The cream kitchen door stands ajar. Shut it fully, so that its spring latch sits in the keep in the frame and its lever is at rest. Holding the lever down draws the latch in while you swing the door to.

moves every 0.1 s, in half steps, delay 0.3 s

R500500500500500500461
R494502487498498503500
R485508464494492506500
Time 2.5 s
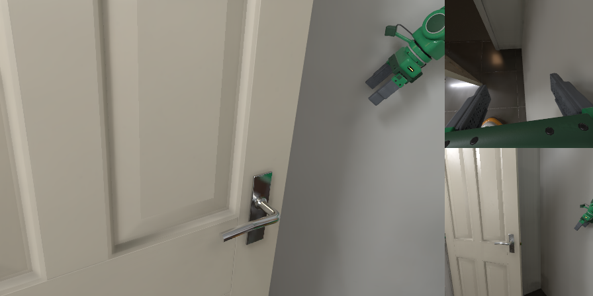C526 R603585526444581520518488598094e683493475

R478512435490488505500
R471514412487484506500
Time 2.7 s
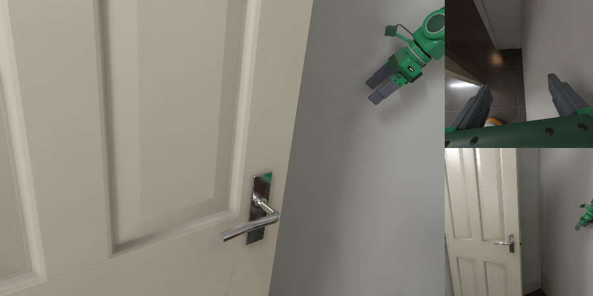C526 R603585525444580519518489598073e683494476

R468514398487484506500
R467512393488484504500
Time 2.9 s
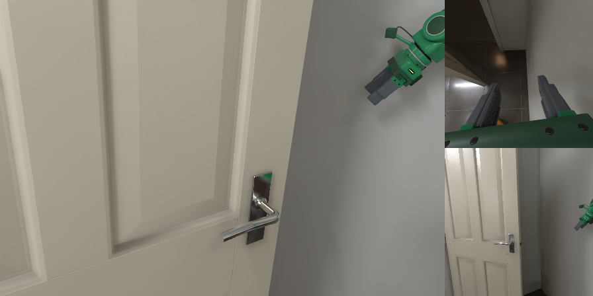C526 R600587518441580514514493599055e684495476

R469510389490484501500
R471508388489484498500
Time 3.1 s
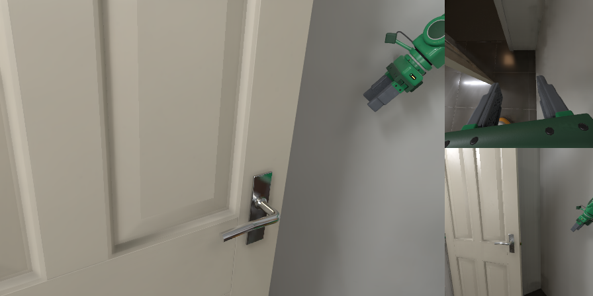C526 R596588504439579505507499600055e685496474

R471506390489486498500
R470504392492486497500
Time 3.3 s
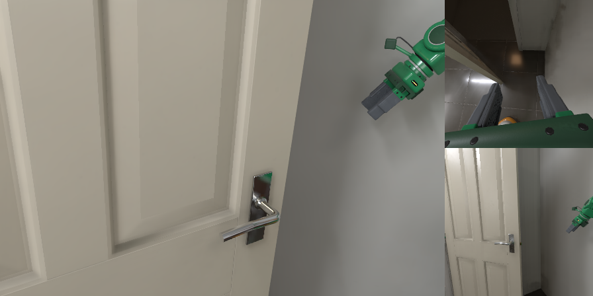C526 R594589495439579501502501600055e684496471

R468504391493484496500e469496470
R467504390492484495500e464496472
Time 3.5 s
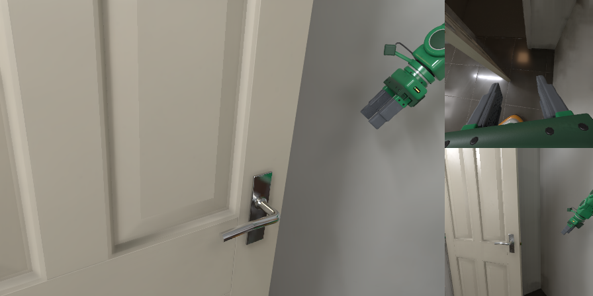C526 R591590483440580495497505600055e681495467

R464504391493486493500e455494466
R463504392493486493500e449494462
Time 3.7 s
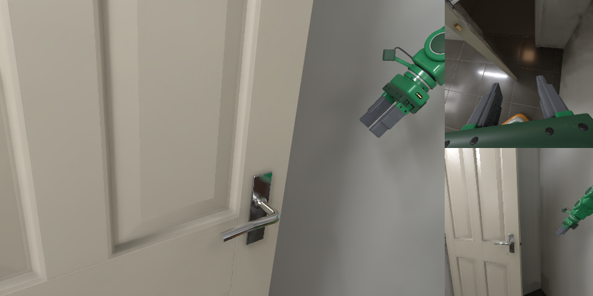C526 R587591471442581490492507599055e677495463

R462504394494484491500e444494458
R458502396495484492500e440494456
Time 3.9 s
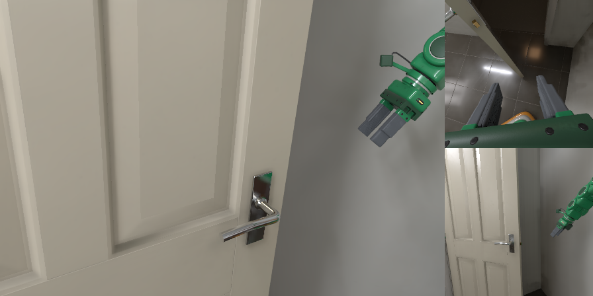C526 R584591460445582485487509599055e673494459

R455502397497486491500e435496453
R453502396497486491500e432498451
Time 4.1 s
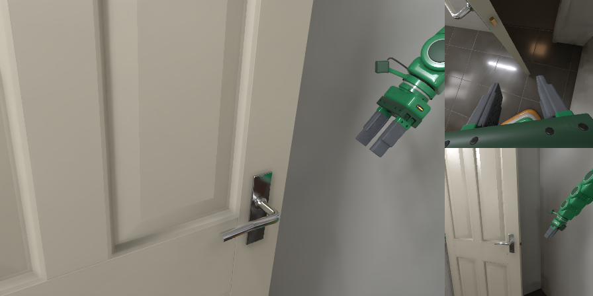C526 R580592448449584480482512598055e666493454

R450502398497484491500
R444502403499484490500
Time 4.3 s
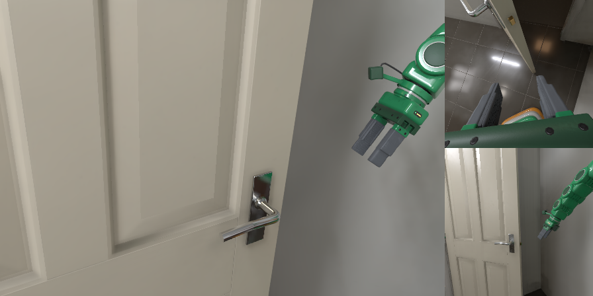C526 R575592437453585477478513597055e659493448

R439502407502484489500
R438502409502482489500
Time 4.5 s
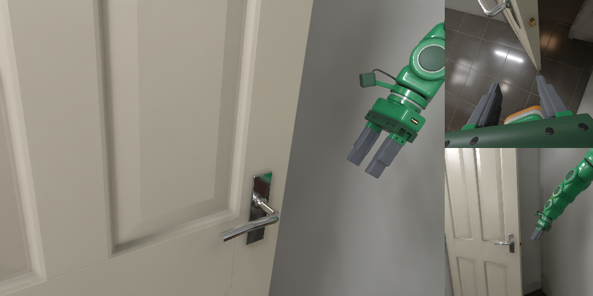C526 R570593426458587474473515595055e651492442

R428504417505482489500
R423506424509482489500
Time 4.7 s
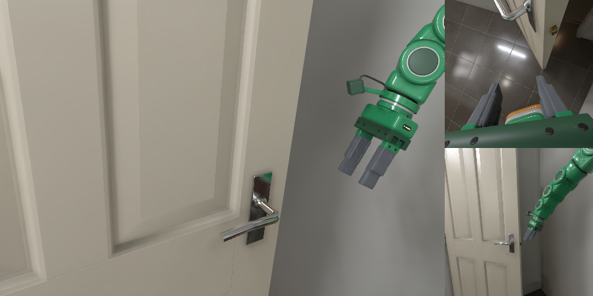C526 R562593414465590473467515593055e643493434

R418508432513484492500
R410508441518484495500
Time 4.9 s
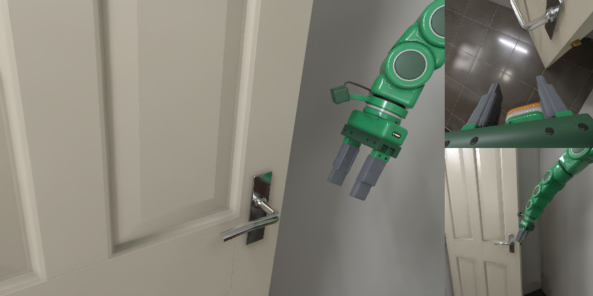C526 R554594405471592474461514591055e633494426

R408512454525484495500
R411514468530486498500
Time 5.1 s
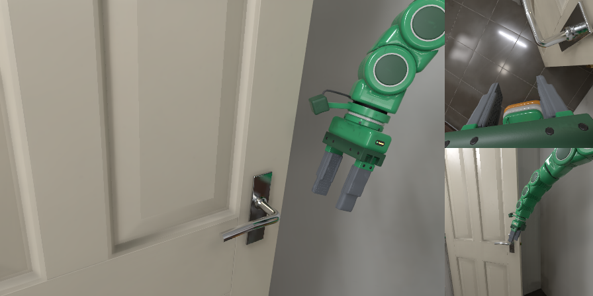C526 R545594398476595478456510589055e623497417

R420514479533488505500
R433518490535490509500
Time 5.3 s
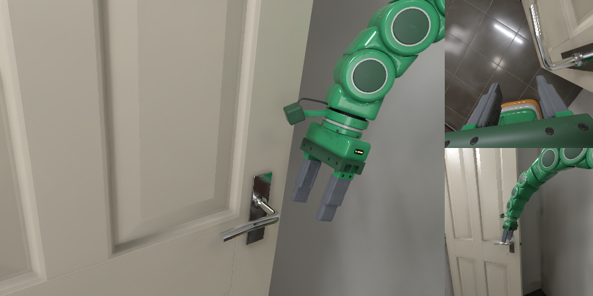C526 R538595395479597484453504588055e613502408

R446516496533494512500
R458514499532496514500
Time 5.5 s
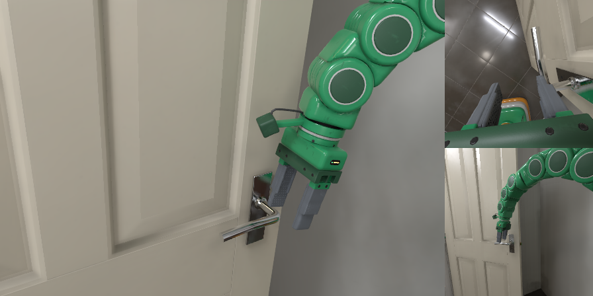C526 R528597392479598499448490585055e606507400

R471512500527496510500
R482508498521498509500
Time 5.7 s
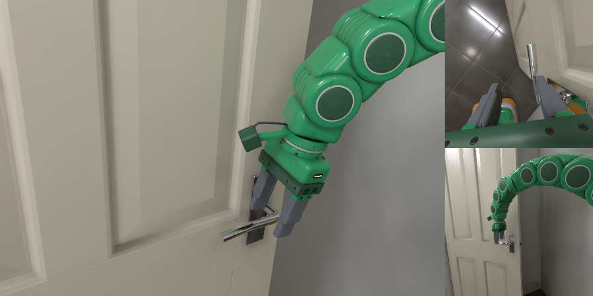C526 R522599392475596510447477582055e603512393

R491504499
R497500501505500503500
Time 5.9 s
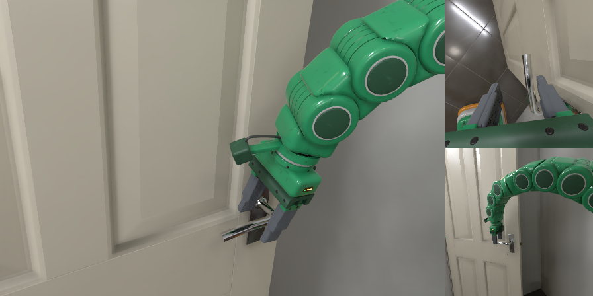C526 R519600392471594519447468578055e603516389

R499500502
hold
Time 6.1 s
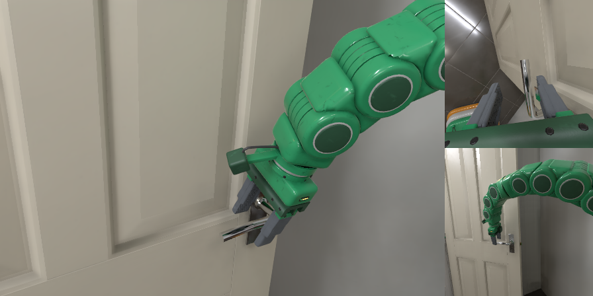C526 R519600392470593522447465577055e603518386

hold
R496508507
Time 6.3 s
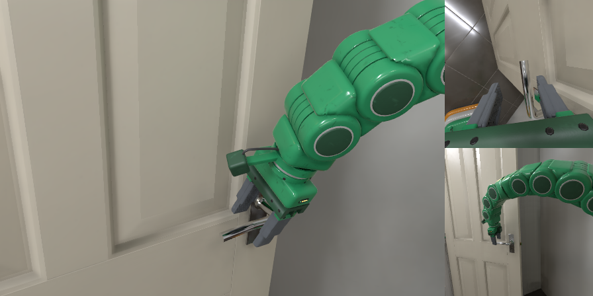C526 R519600392469593522448464577055e603518386

R489520517
R483536522
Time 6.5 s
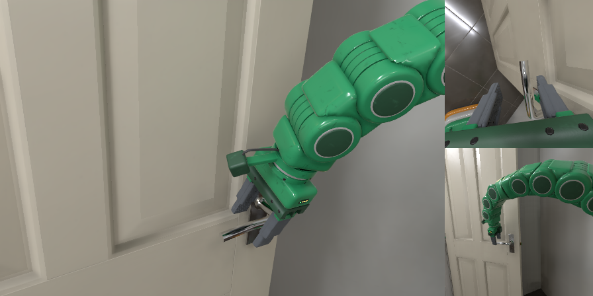C526 R519600392469593522448464577055e603519386

R479548522499500502481
R480546516
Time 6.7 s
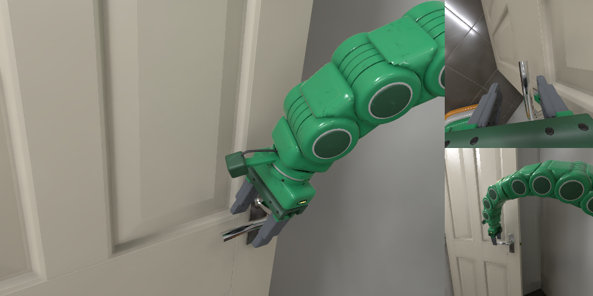C526 R517603394470593523448464577055e602520387

R488536511
R494522506500500500500
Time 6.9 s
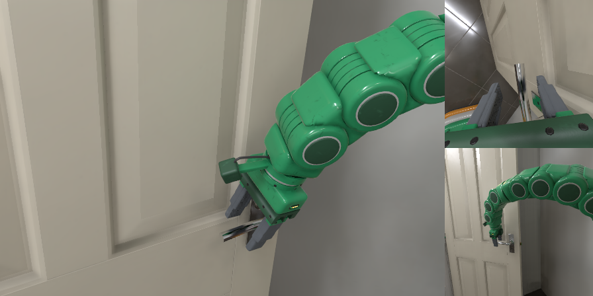C526 R514609397469593522448464577039e599523388

hold
hold
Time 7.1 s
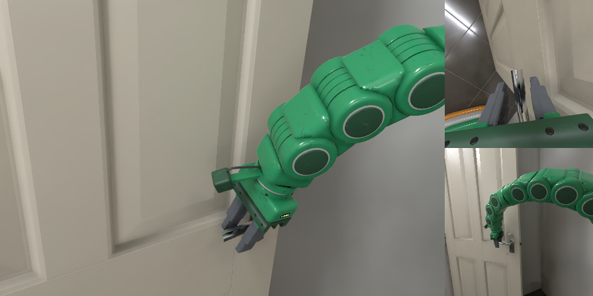C526 R514612397469593522448464577036e597525389

R500500500500500500478
hold
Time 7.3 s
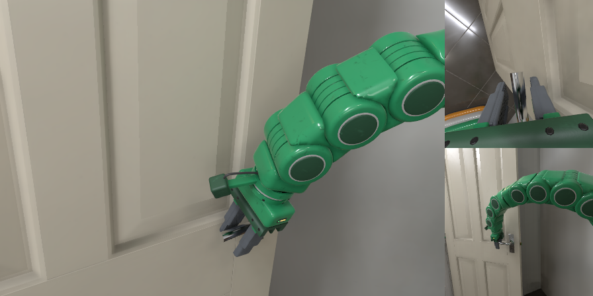C526 R513613398469593522448464577036e597526389

hold
hold
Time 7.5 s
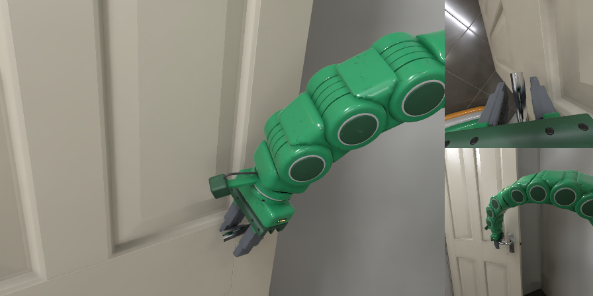C526 R513613398469593522448464577023e597526389

R500500500501500498500
R502506501507498493500
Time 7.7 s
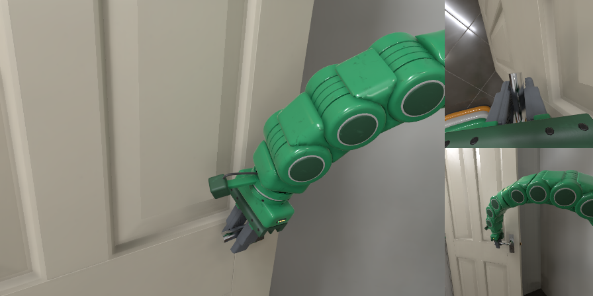C526 R513613398469593522448464578021e597526389

R505514503514498485490e472520496
R507524507523496476500
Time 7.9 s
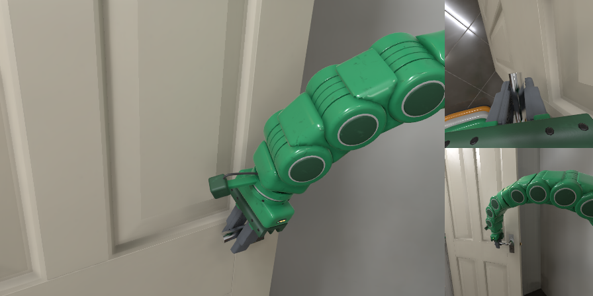C526 R513613398470593523448464578021e596526389

R509526508526496474500
R510528511526494471500
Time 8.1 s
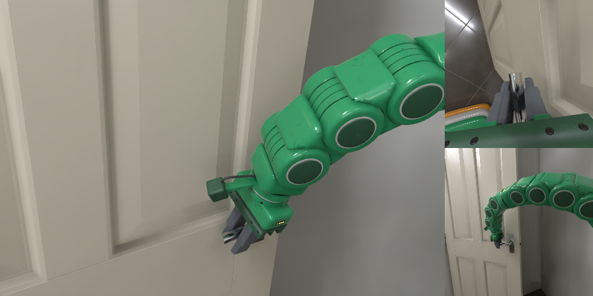C526 R514614398475593528447463576021e594528389

R511526512526494471500e448556495
R510526514526494471500e453550481
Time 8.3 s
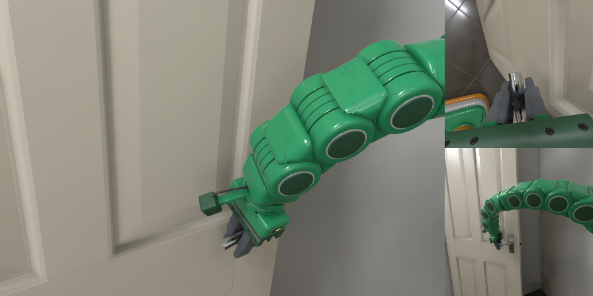C526 R515617399485592537443461572021e588534389

R511524512525492473500e458546470
R509520515524492475500e467544474
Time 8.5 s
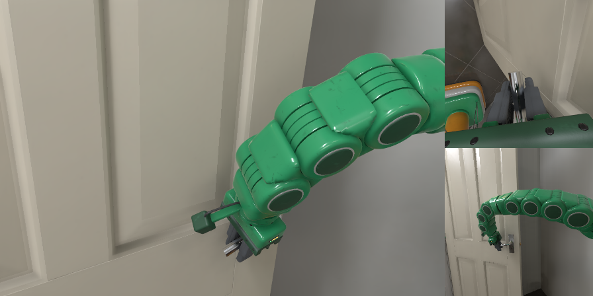C526 R516619400494589545438461568021e582540388

R504518524522490481500
R490510534519484489500
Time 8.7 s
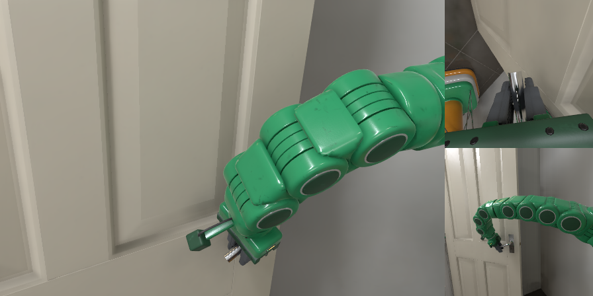C526 R518622402503583556432461562021e578544385

R478508545517480492500
R465506558516476498500
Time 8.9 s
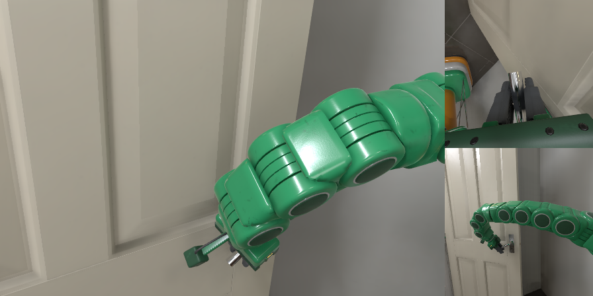C526 R518623404506579561429460559020e575549383

R455502566512472503500
R440500578512468508500
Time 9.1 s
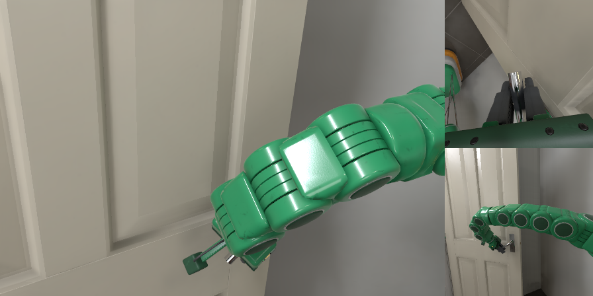C526 R516623409504575566425458551021e574552383

R433500585513466509500
R425496585512466510500
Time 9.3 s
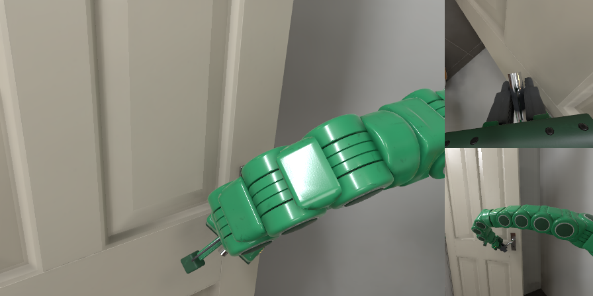C526 R510624418494570571420454539020e575553385

R425494582514466512500
R423494578513466513500
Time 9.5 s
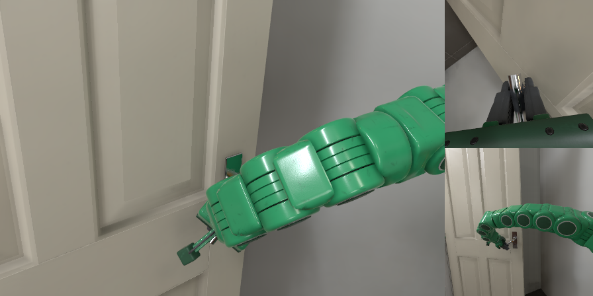C526 R503624425485568572418450530020e575553390

R419492576515466514500
R419494573515466514500e490516556
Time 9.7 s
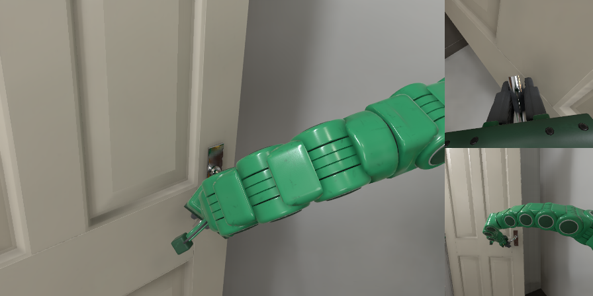C526 R495624434473563572417446517020e574554395

R416494570512466515500e488520562
R414494566511466517500e487526571
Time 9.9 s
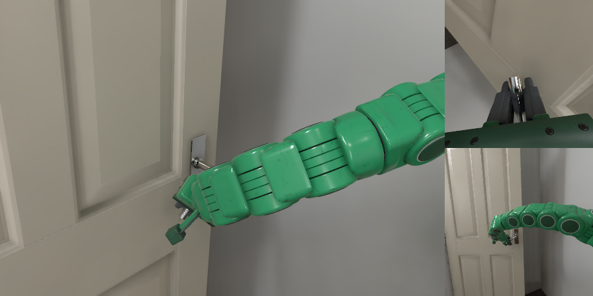C526 R483623444458557571419441500020e573556401

R414492563510466518500
R411494559510466518500
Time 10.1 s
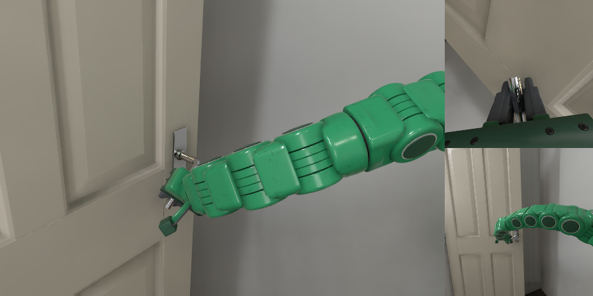C526 R476623450450554568422439490020e571559408

R411494556509466520500
R410494551509466520500
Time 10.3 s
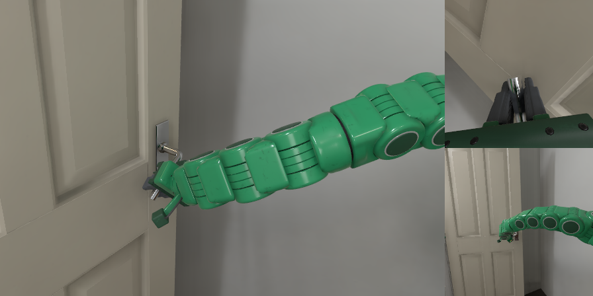C526 R465623457439548563427435479020e568563417

R414494544507468519500e478560596
R423494538504470519500e479558584
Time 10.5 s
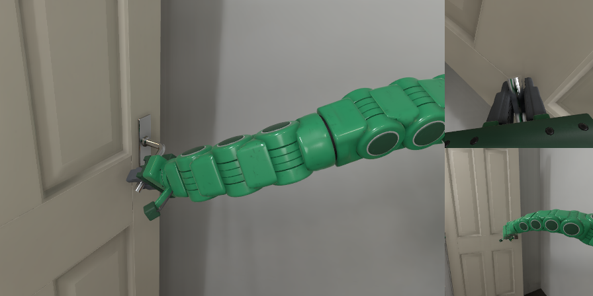C526 R455622463429542556434433467020e565569427

R430494533503474517500e482562579
R444494528502478516500e487566571
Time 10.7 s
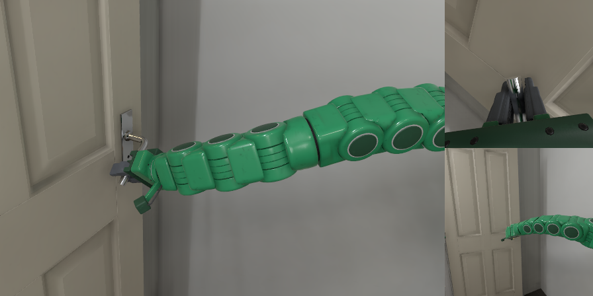C526 R444622468421537548442430458020e562575437

R457492522502482516500e492560557
R475498520502488511500e499544542
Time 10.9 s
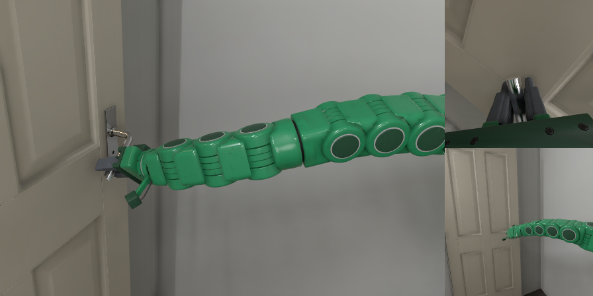C526 R435622471415532541450429451021e558581444

R487498516500494507500e502530530
R496498514
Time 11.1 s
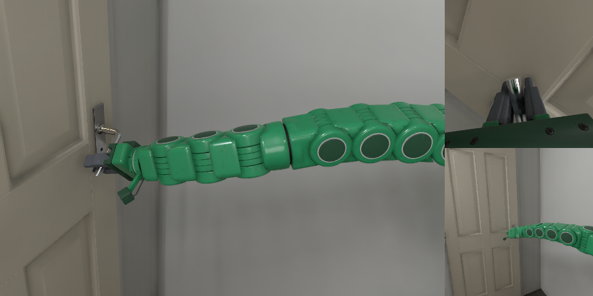C526 R429621473410528534457428446021e556586449

R501500513498500503500
R501502513498500503500
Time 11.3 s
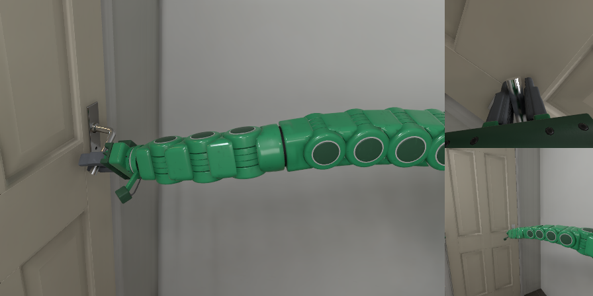C526 R428621473409527532459427445020e555588451

hold
hold
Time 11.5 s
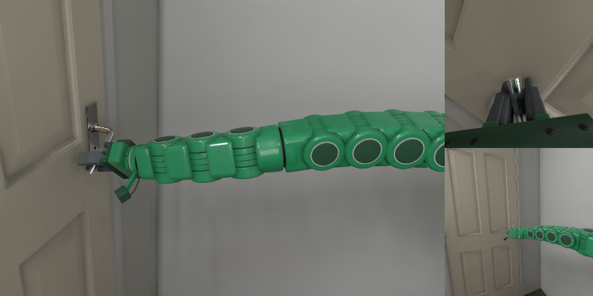C526 R428621473409526532460427445020e555589451

R499502516
R495502516
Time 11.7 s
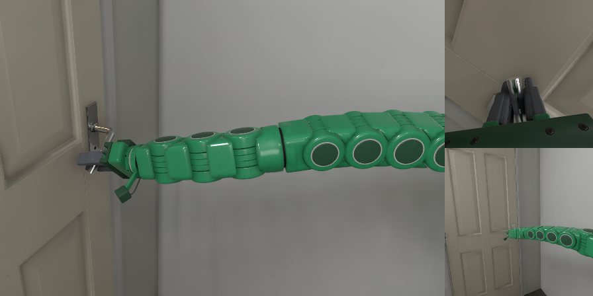C526 R428621473409526532460427444020e555589451

R492502516499500502500
R495502516
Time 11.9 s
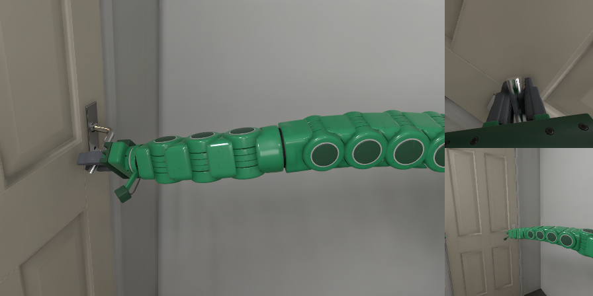C526 R427621473409526532460427444020e555589451

R495502516498500503500
R494502517496498502500
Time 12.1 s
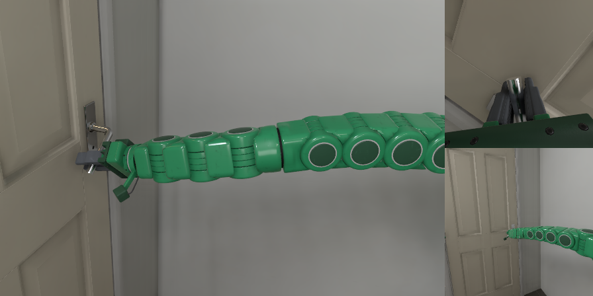C526 R426621473409526531460427444020e554589451

R492502516
R494502517497500501500
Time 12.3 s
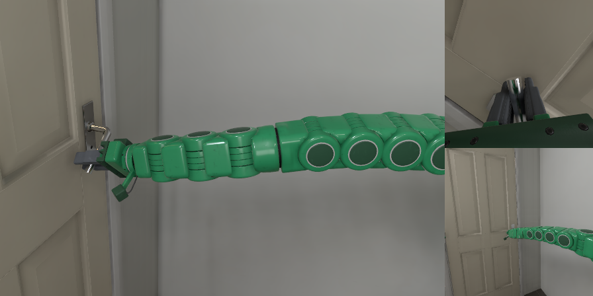C526 R425621474408526530461427444020e553590451

R503500499500500500500
hold
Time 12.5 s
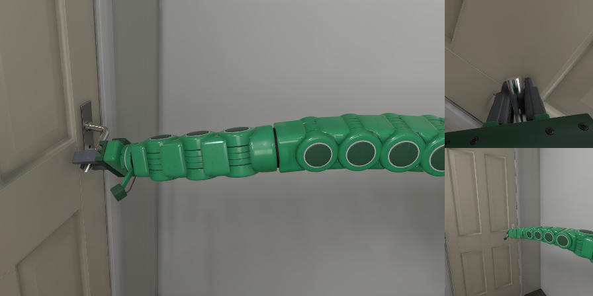C526 R424621474408526530462427444020e552590451

hold
hold
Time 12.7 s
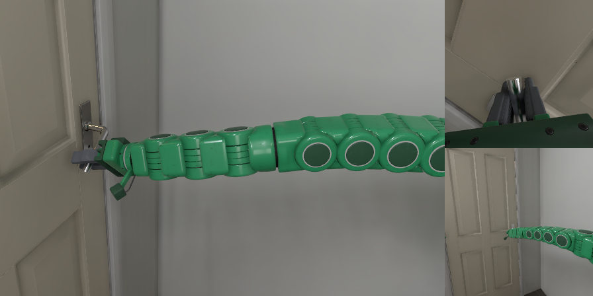C526 R424620474408526530461427443020e552590451

hold
hold
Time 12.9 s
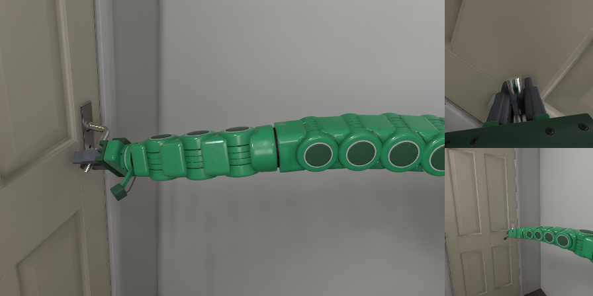C526 R424620474408526530462427444020e552590451

R498494496488500504500
R497486491476500508500
R495482490470500509500
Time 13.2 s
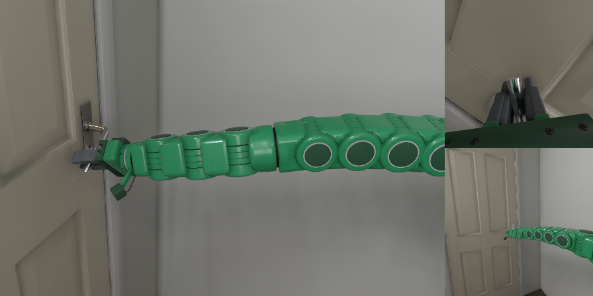C526 R424620474408526530462427444020e552590451

R497482491470500509500
R498484492471500508500
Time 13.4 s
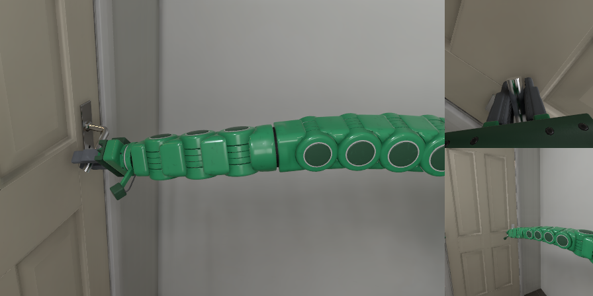C526 R424619473407526528463423448020e552589451

R499484494471500508500
R499482494470502509500
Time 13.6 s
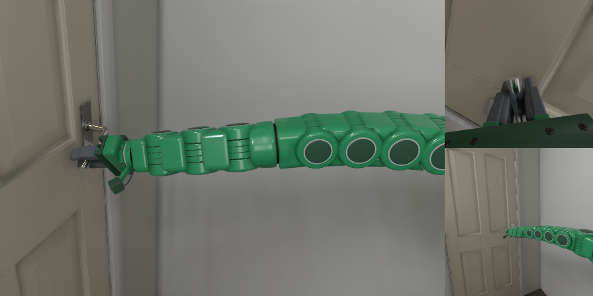C526 R423617471407526525466416458020e553587452

R498482496470502509500
R498482499471500508500
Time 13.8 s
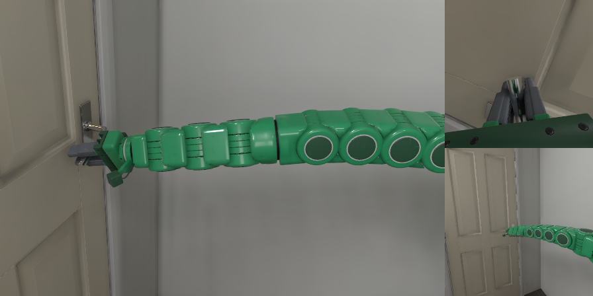C526 R423615470406525522468411467020e553585453

R498484499474500507500
R499488502478502507500
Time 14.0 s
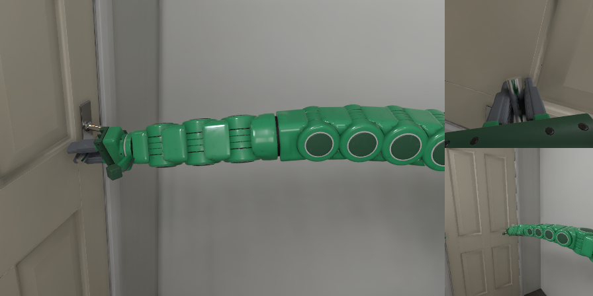C526 R423613470405525520471407476020e553584453

R499490502484502506500
R498492503487500506500
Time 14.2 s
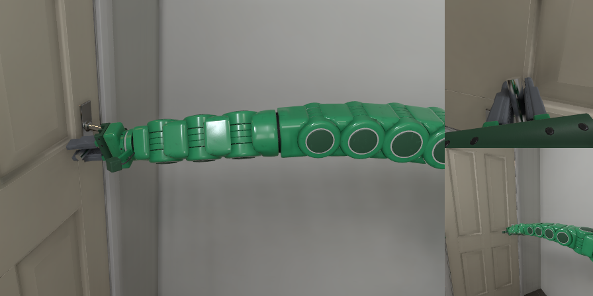C526 R423611469404525516473404487020e553582453

R498494503490500505500
R503496502
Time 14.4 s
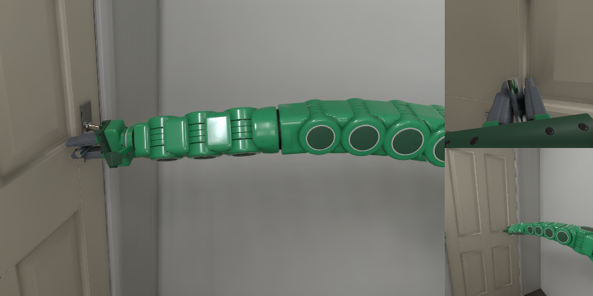C526 R423610469404524516475404492021e554582454

R509496501
hold
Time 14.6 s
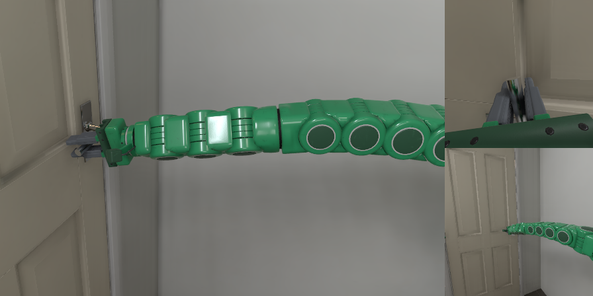C526 R423609469404523515476403495021e554581455

hold
R506498502496502502500
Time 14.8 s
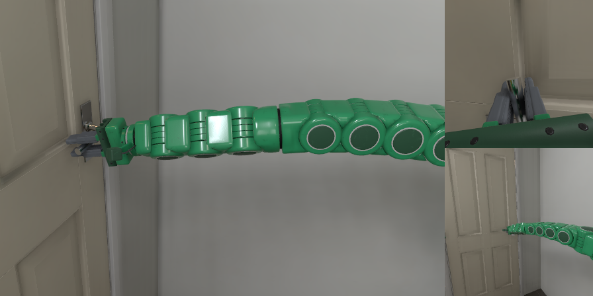C526 R423609469404523514476403495021e554582455

hold
R506498502496500502534
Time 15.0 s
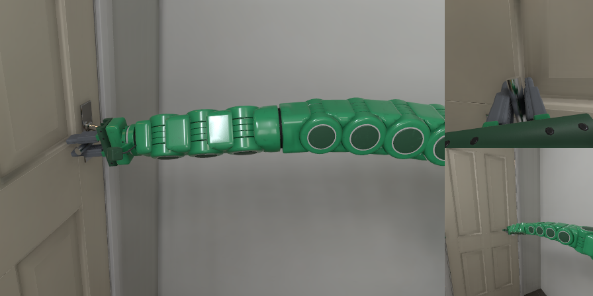C526 R423609469404523514476403495021e554581455

R503496502
R498492506
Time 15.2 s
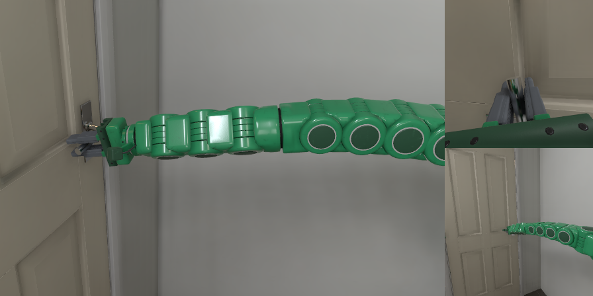C526 R423609469404523515476403496021e554582455

R495496504
R498498499500500500500
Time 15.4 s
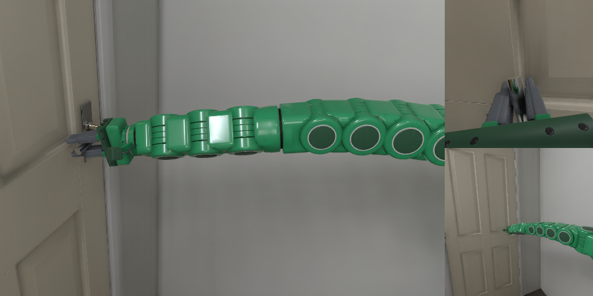C526 R424609468404523514476403497043e555582456

R508498495501500496500
R518496495498500492500
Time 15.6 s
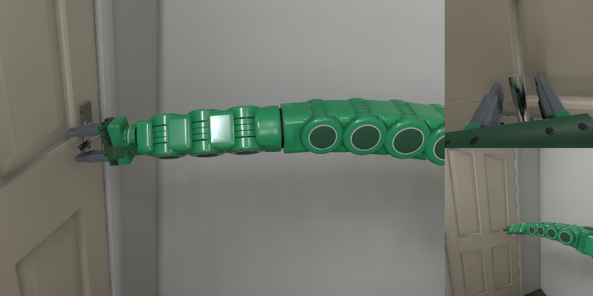C526 R423608469404523514477403497055e555582456

R524494496498500489500
R531498501496502488500e512438482
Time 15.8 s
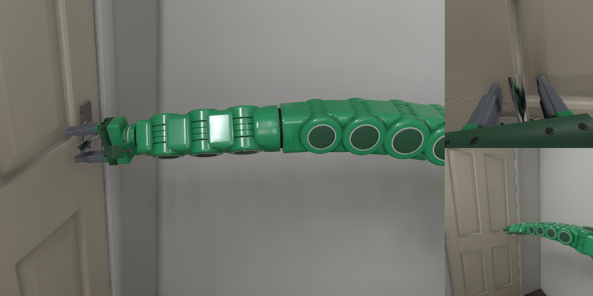C526 R424609469404524514475403497055e555580455

R532490495496502488500e520454494
R537498495494500484500e526466505
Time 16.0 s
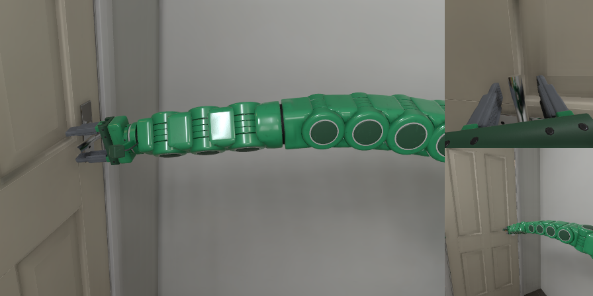C526 R425608469404526514473404498055e555574453

R546502492493500478500e532460506
R558500485493498474500e538450503
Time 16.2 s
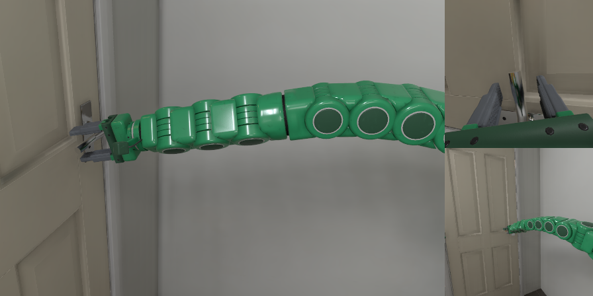C526 R428607469406529514470405499055e558569453

R562494481491498473539e539448502
R568494484491498470500
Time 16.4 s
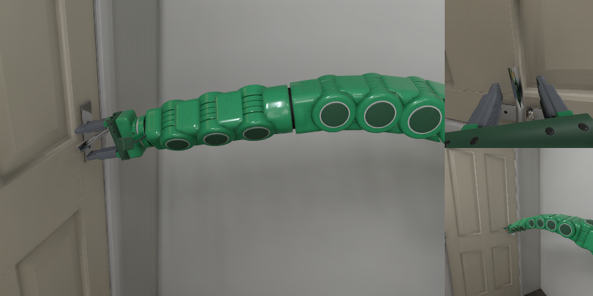C526 R432607469407535514465406501055e560565453

R575490484490498467500
R577490484490498465500
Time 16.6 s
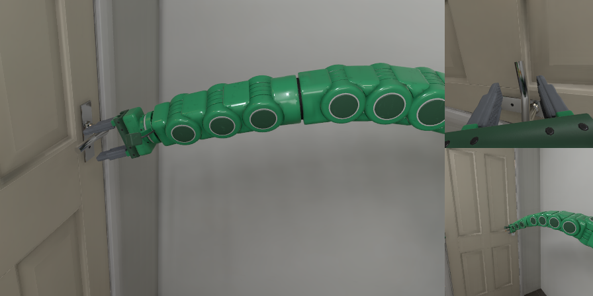C526 R439607467411544513456410503055e565559453

R576494485490498465500
R575492484490498467500
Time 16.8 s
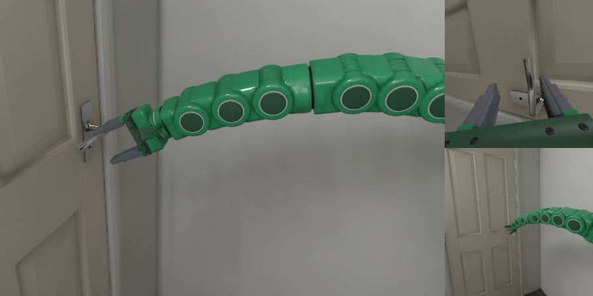C526 R446606465416553511447415506077e570553453

R567494489491498470500
R553498489493500474500
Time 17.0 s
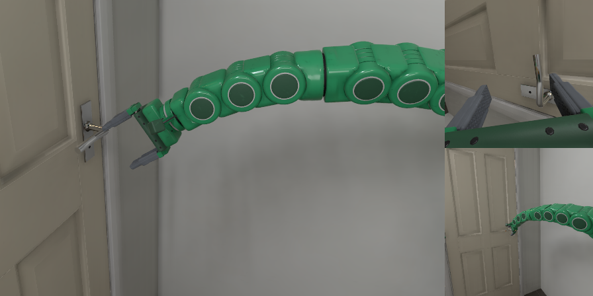C526 R457605463425566508435425509094e574548453

R538498494495500482500
R518498495
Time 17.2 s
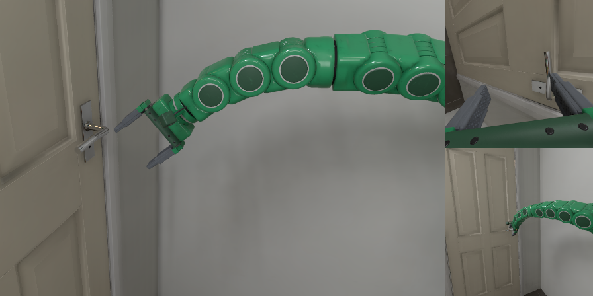C526 R463604462430571506429430511094e576543453

R507500500501500496500
hold
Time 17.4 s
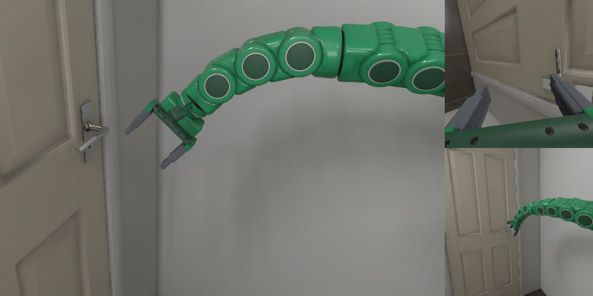C526 R467604461436577504424436512094e577541452

hold
R499500502
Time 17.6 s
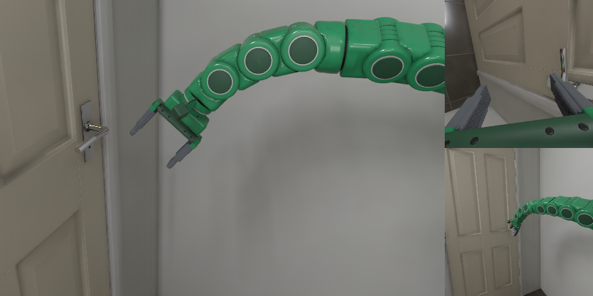C526 R469604460438578503423438512094e578541452

hold
hold
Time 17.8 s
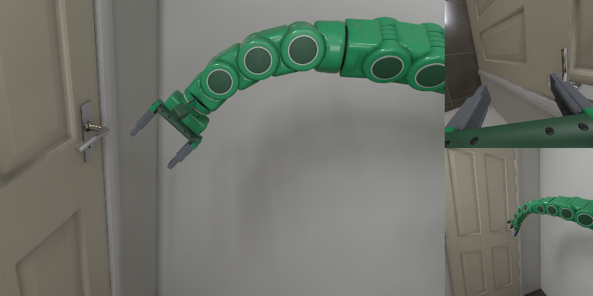C526 R469604460438578504422438512094e577541452

hold
hold
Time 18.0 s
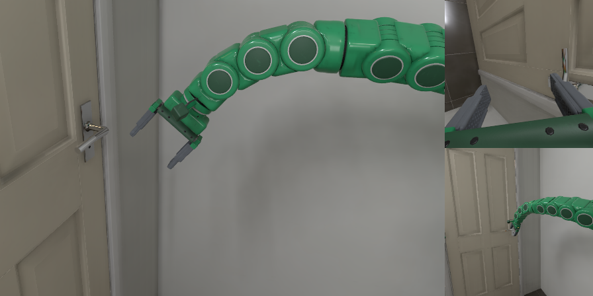C526 R469604461438579504422438512094e577541452

hold
hold
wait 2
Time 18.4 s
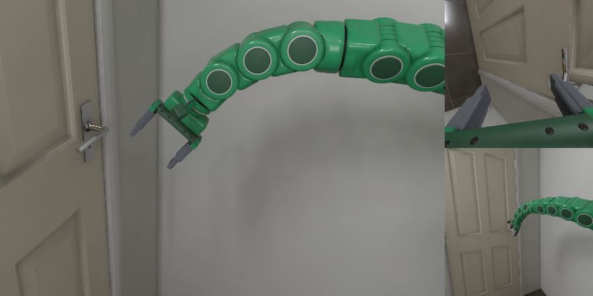C526 R469604461438578504422438512094e577541452

hold
hold
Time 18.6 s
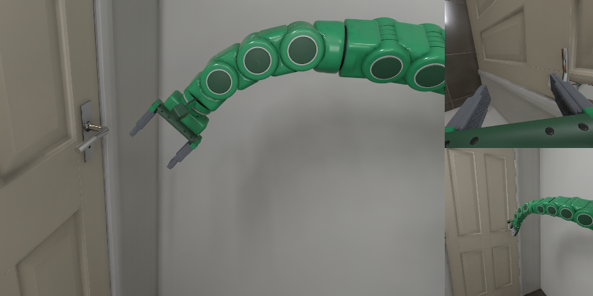C526 R469604461438578504422438512094e577541452

hold
hold
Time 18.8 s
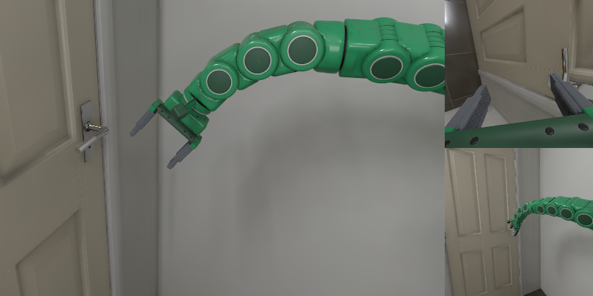C526 R469604461438578504422438512094e577541452

hold
hold
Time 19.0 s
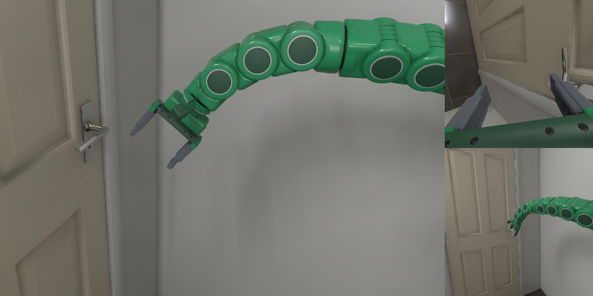C526 R469604461438578504422438512094e577541452

done
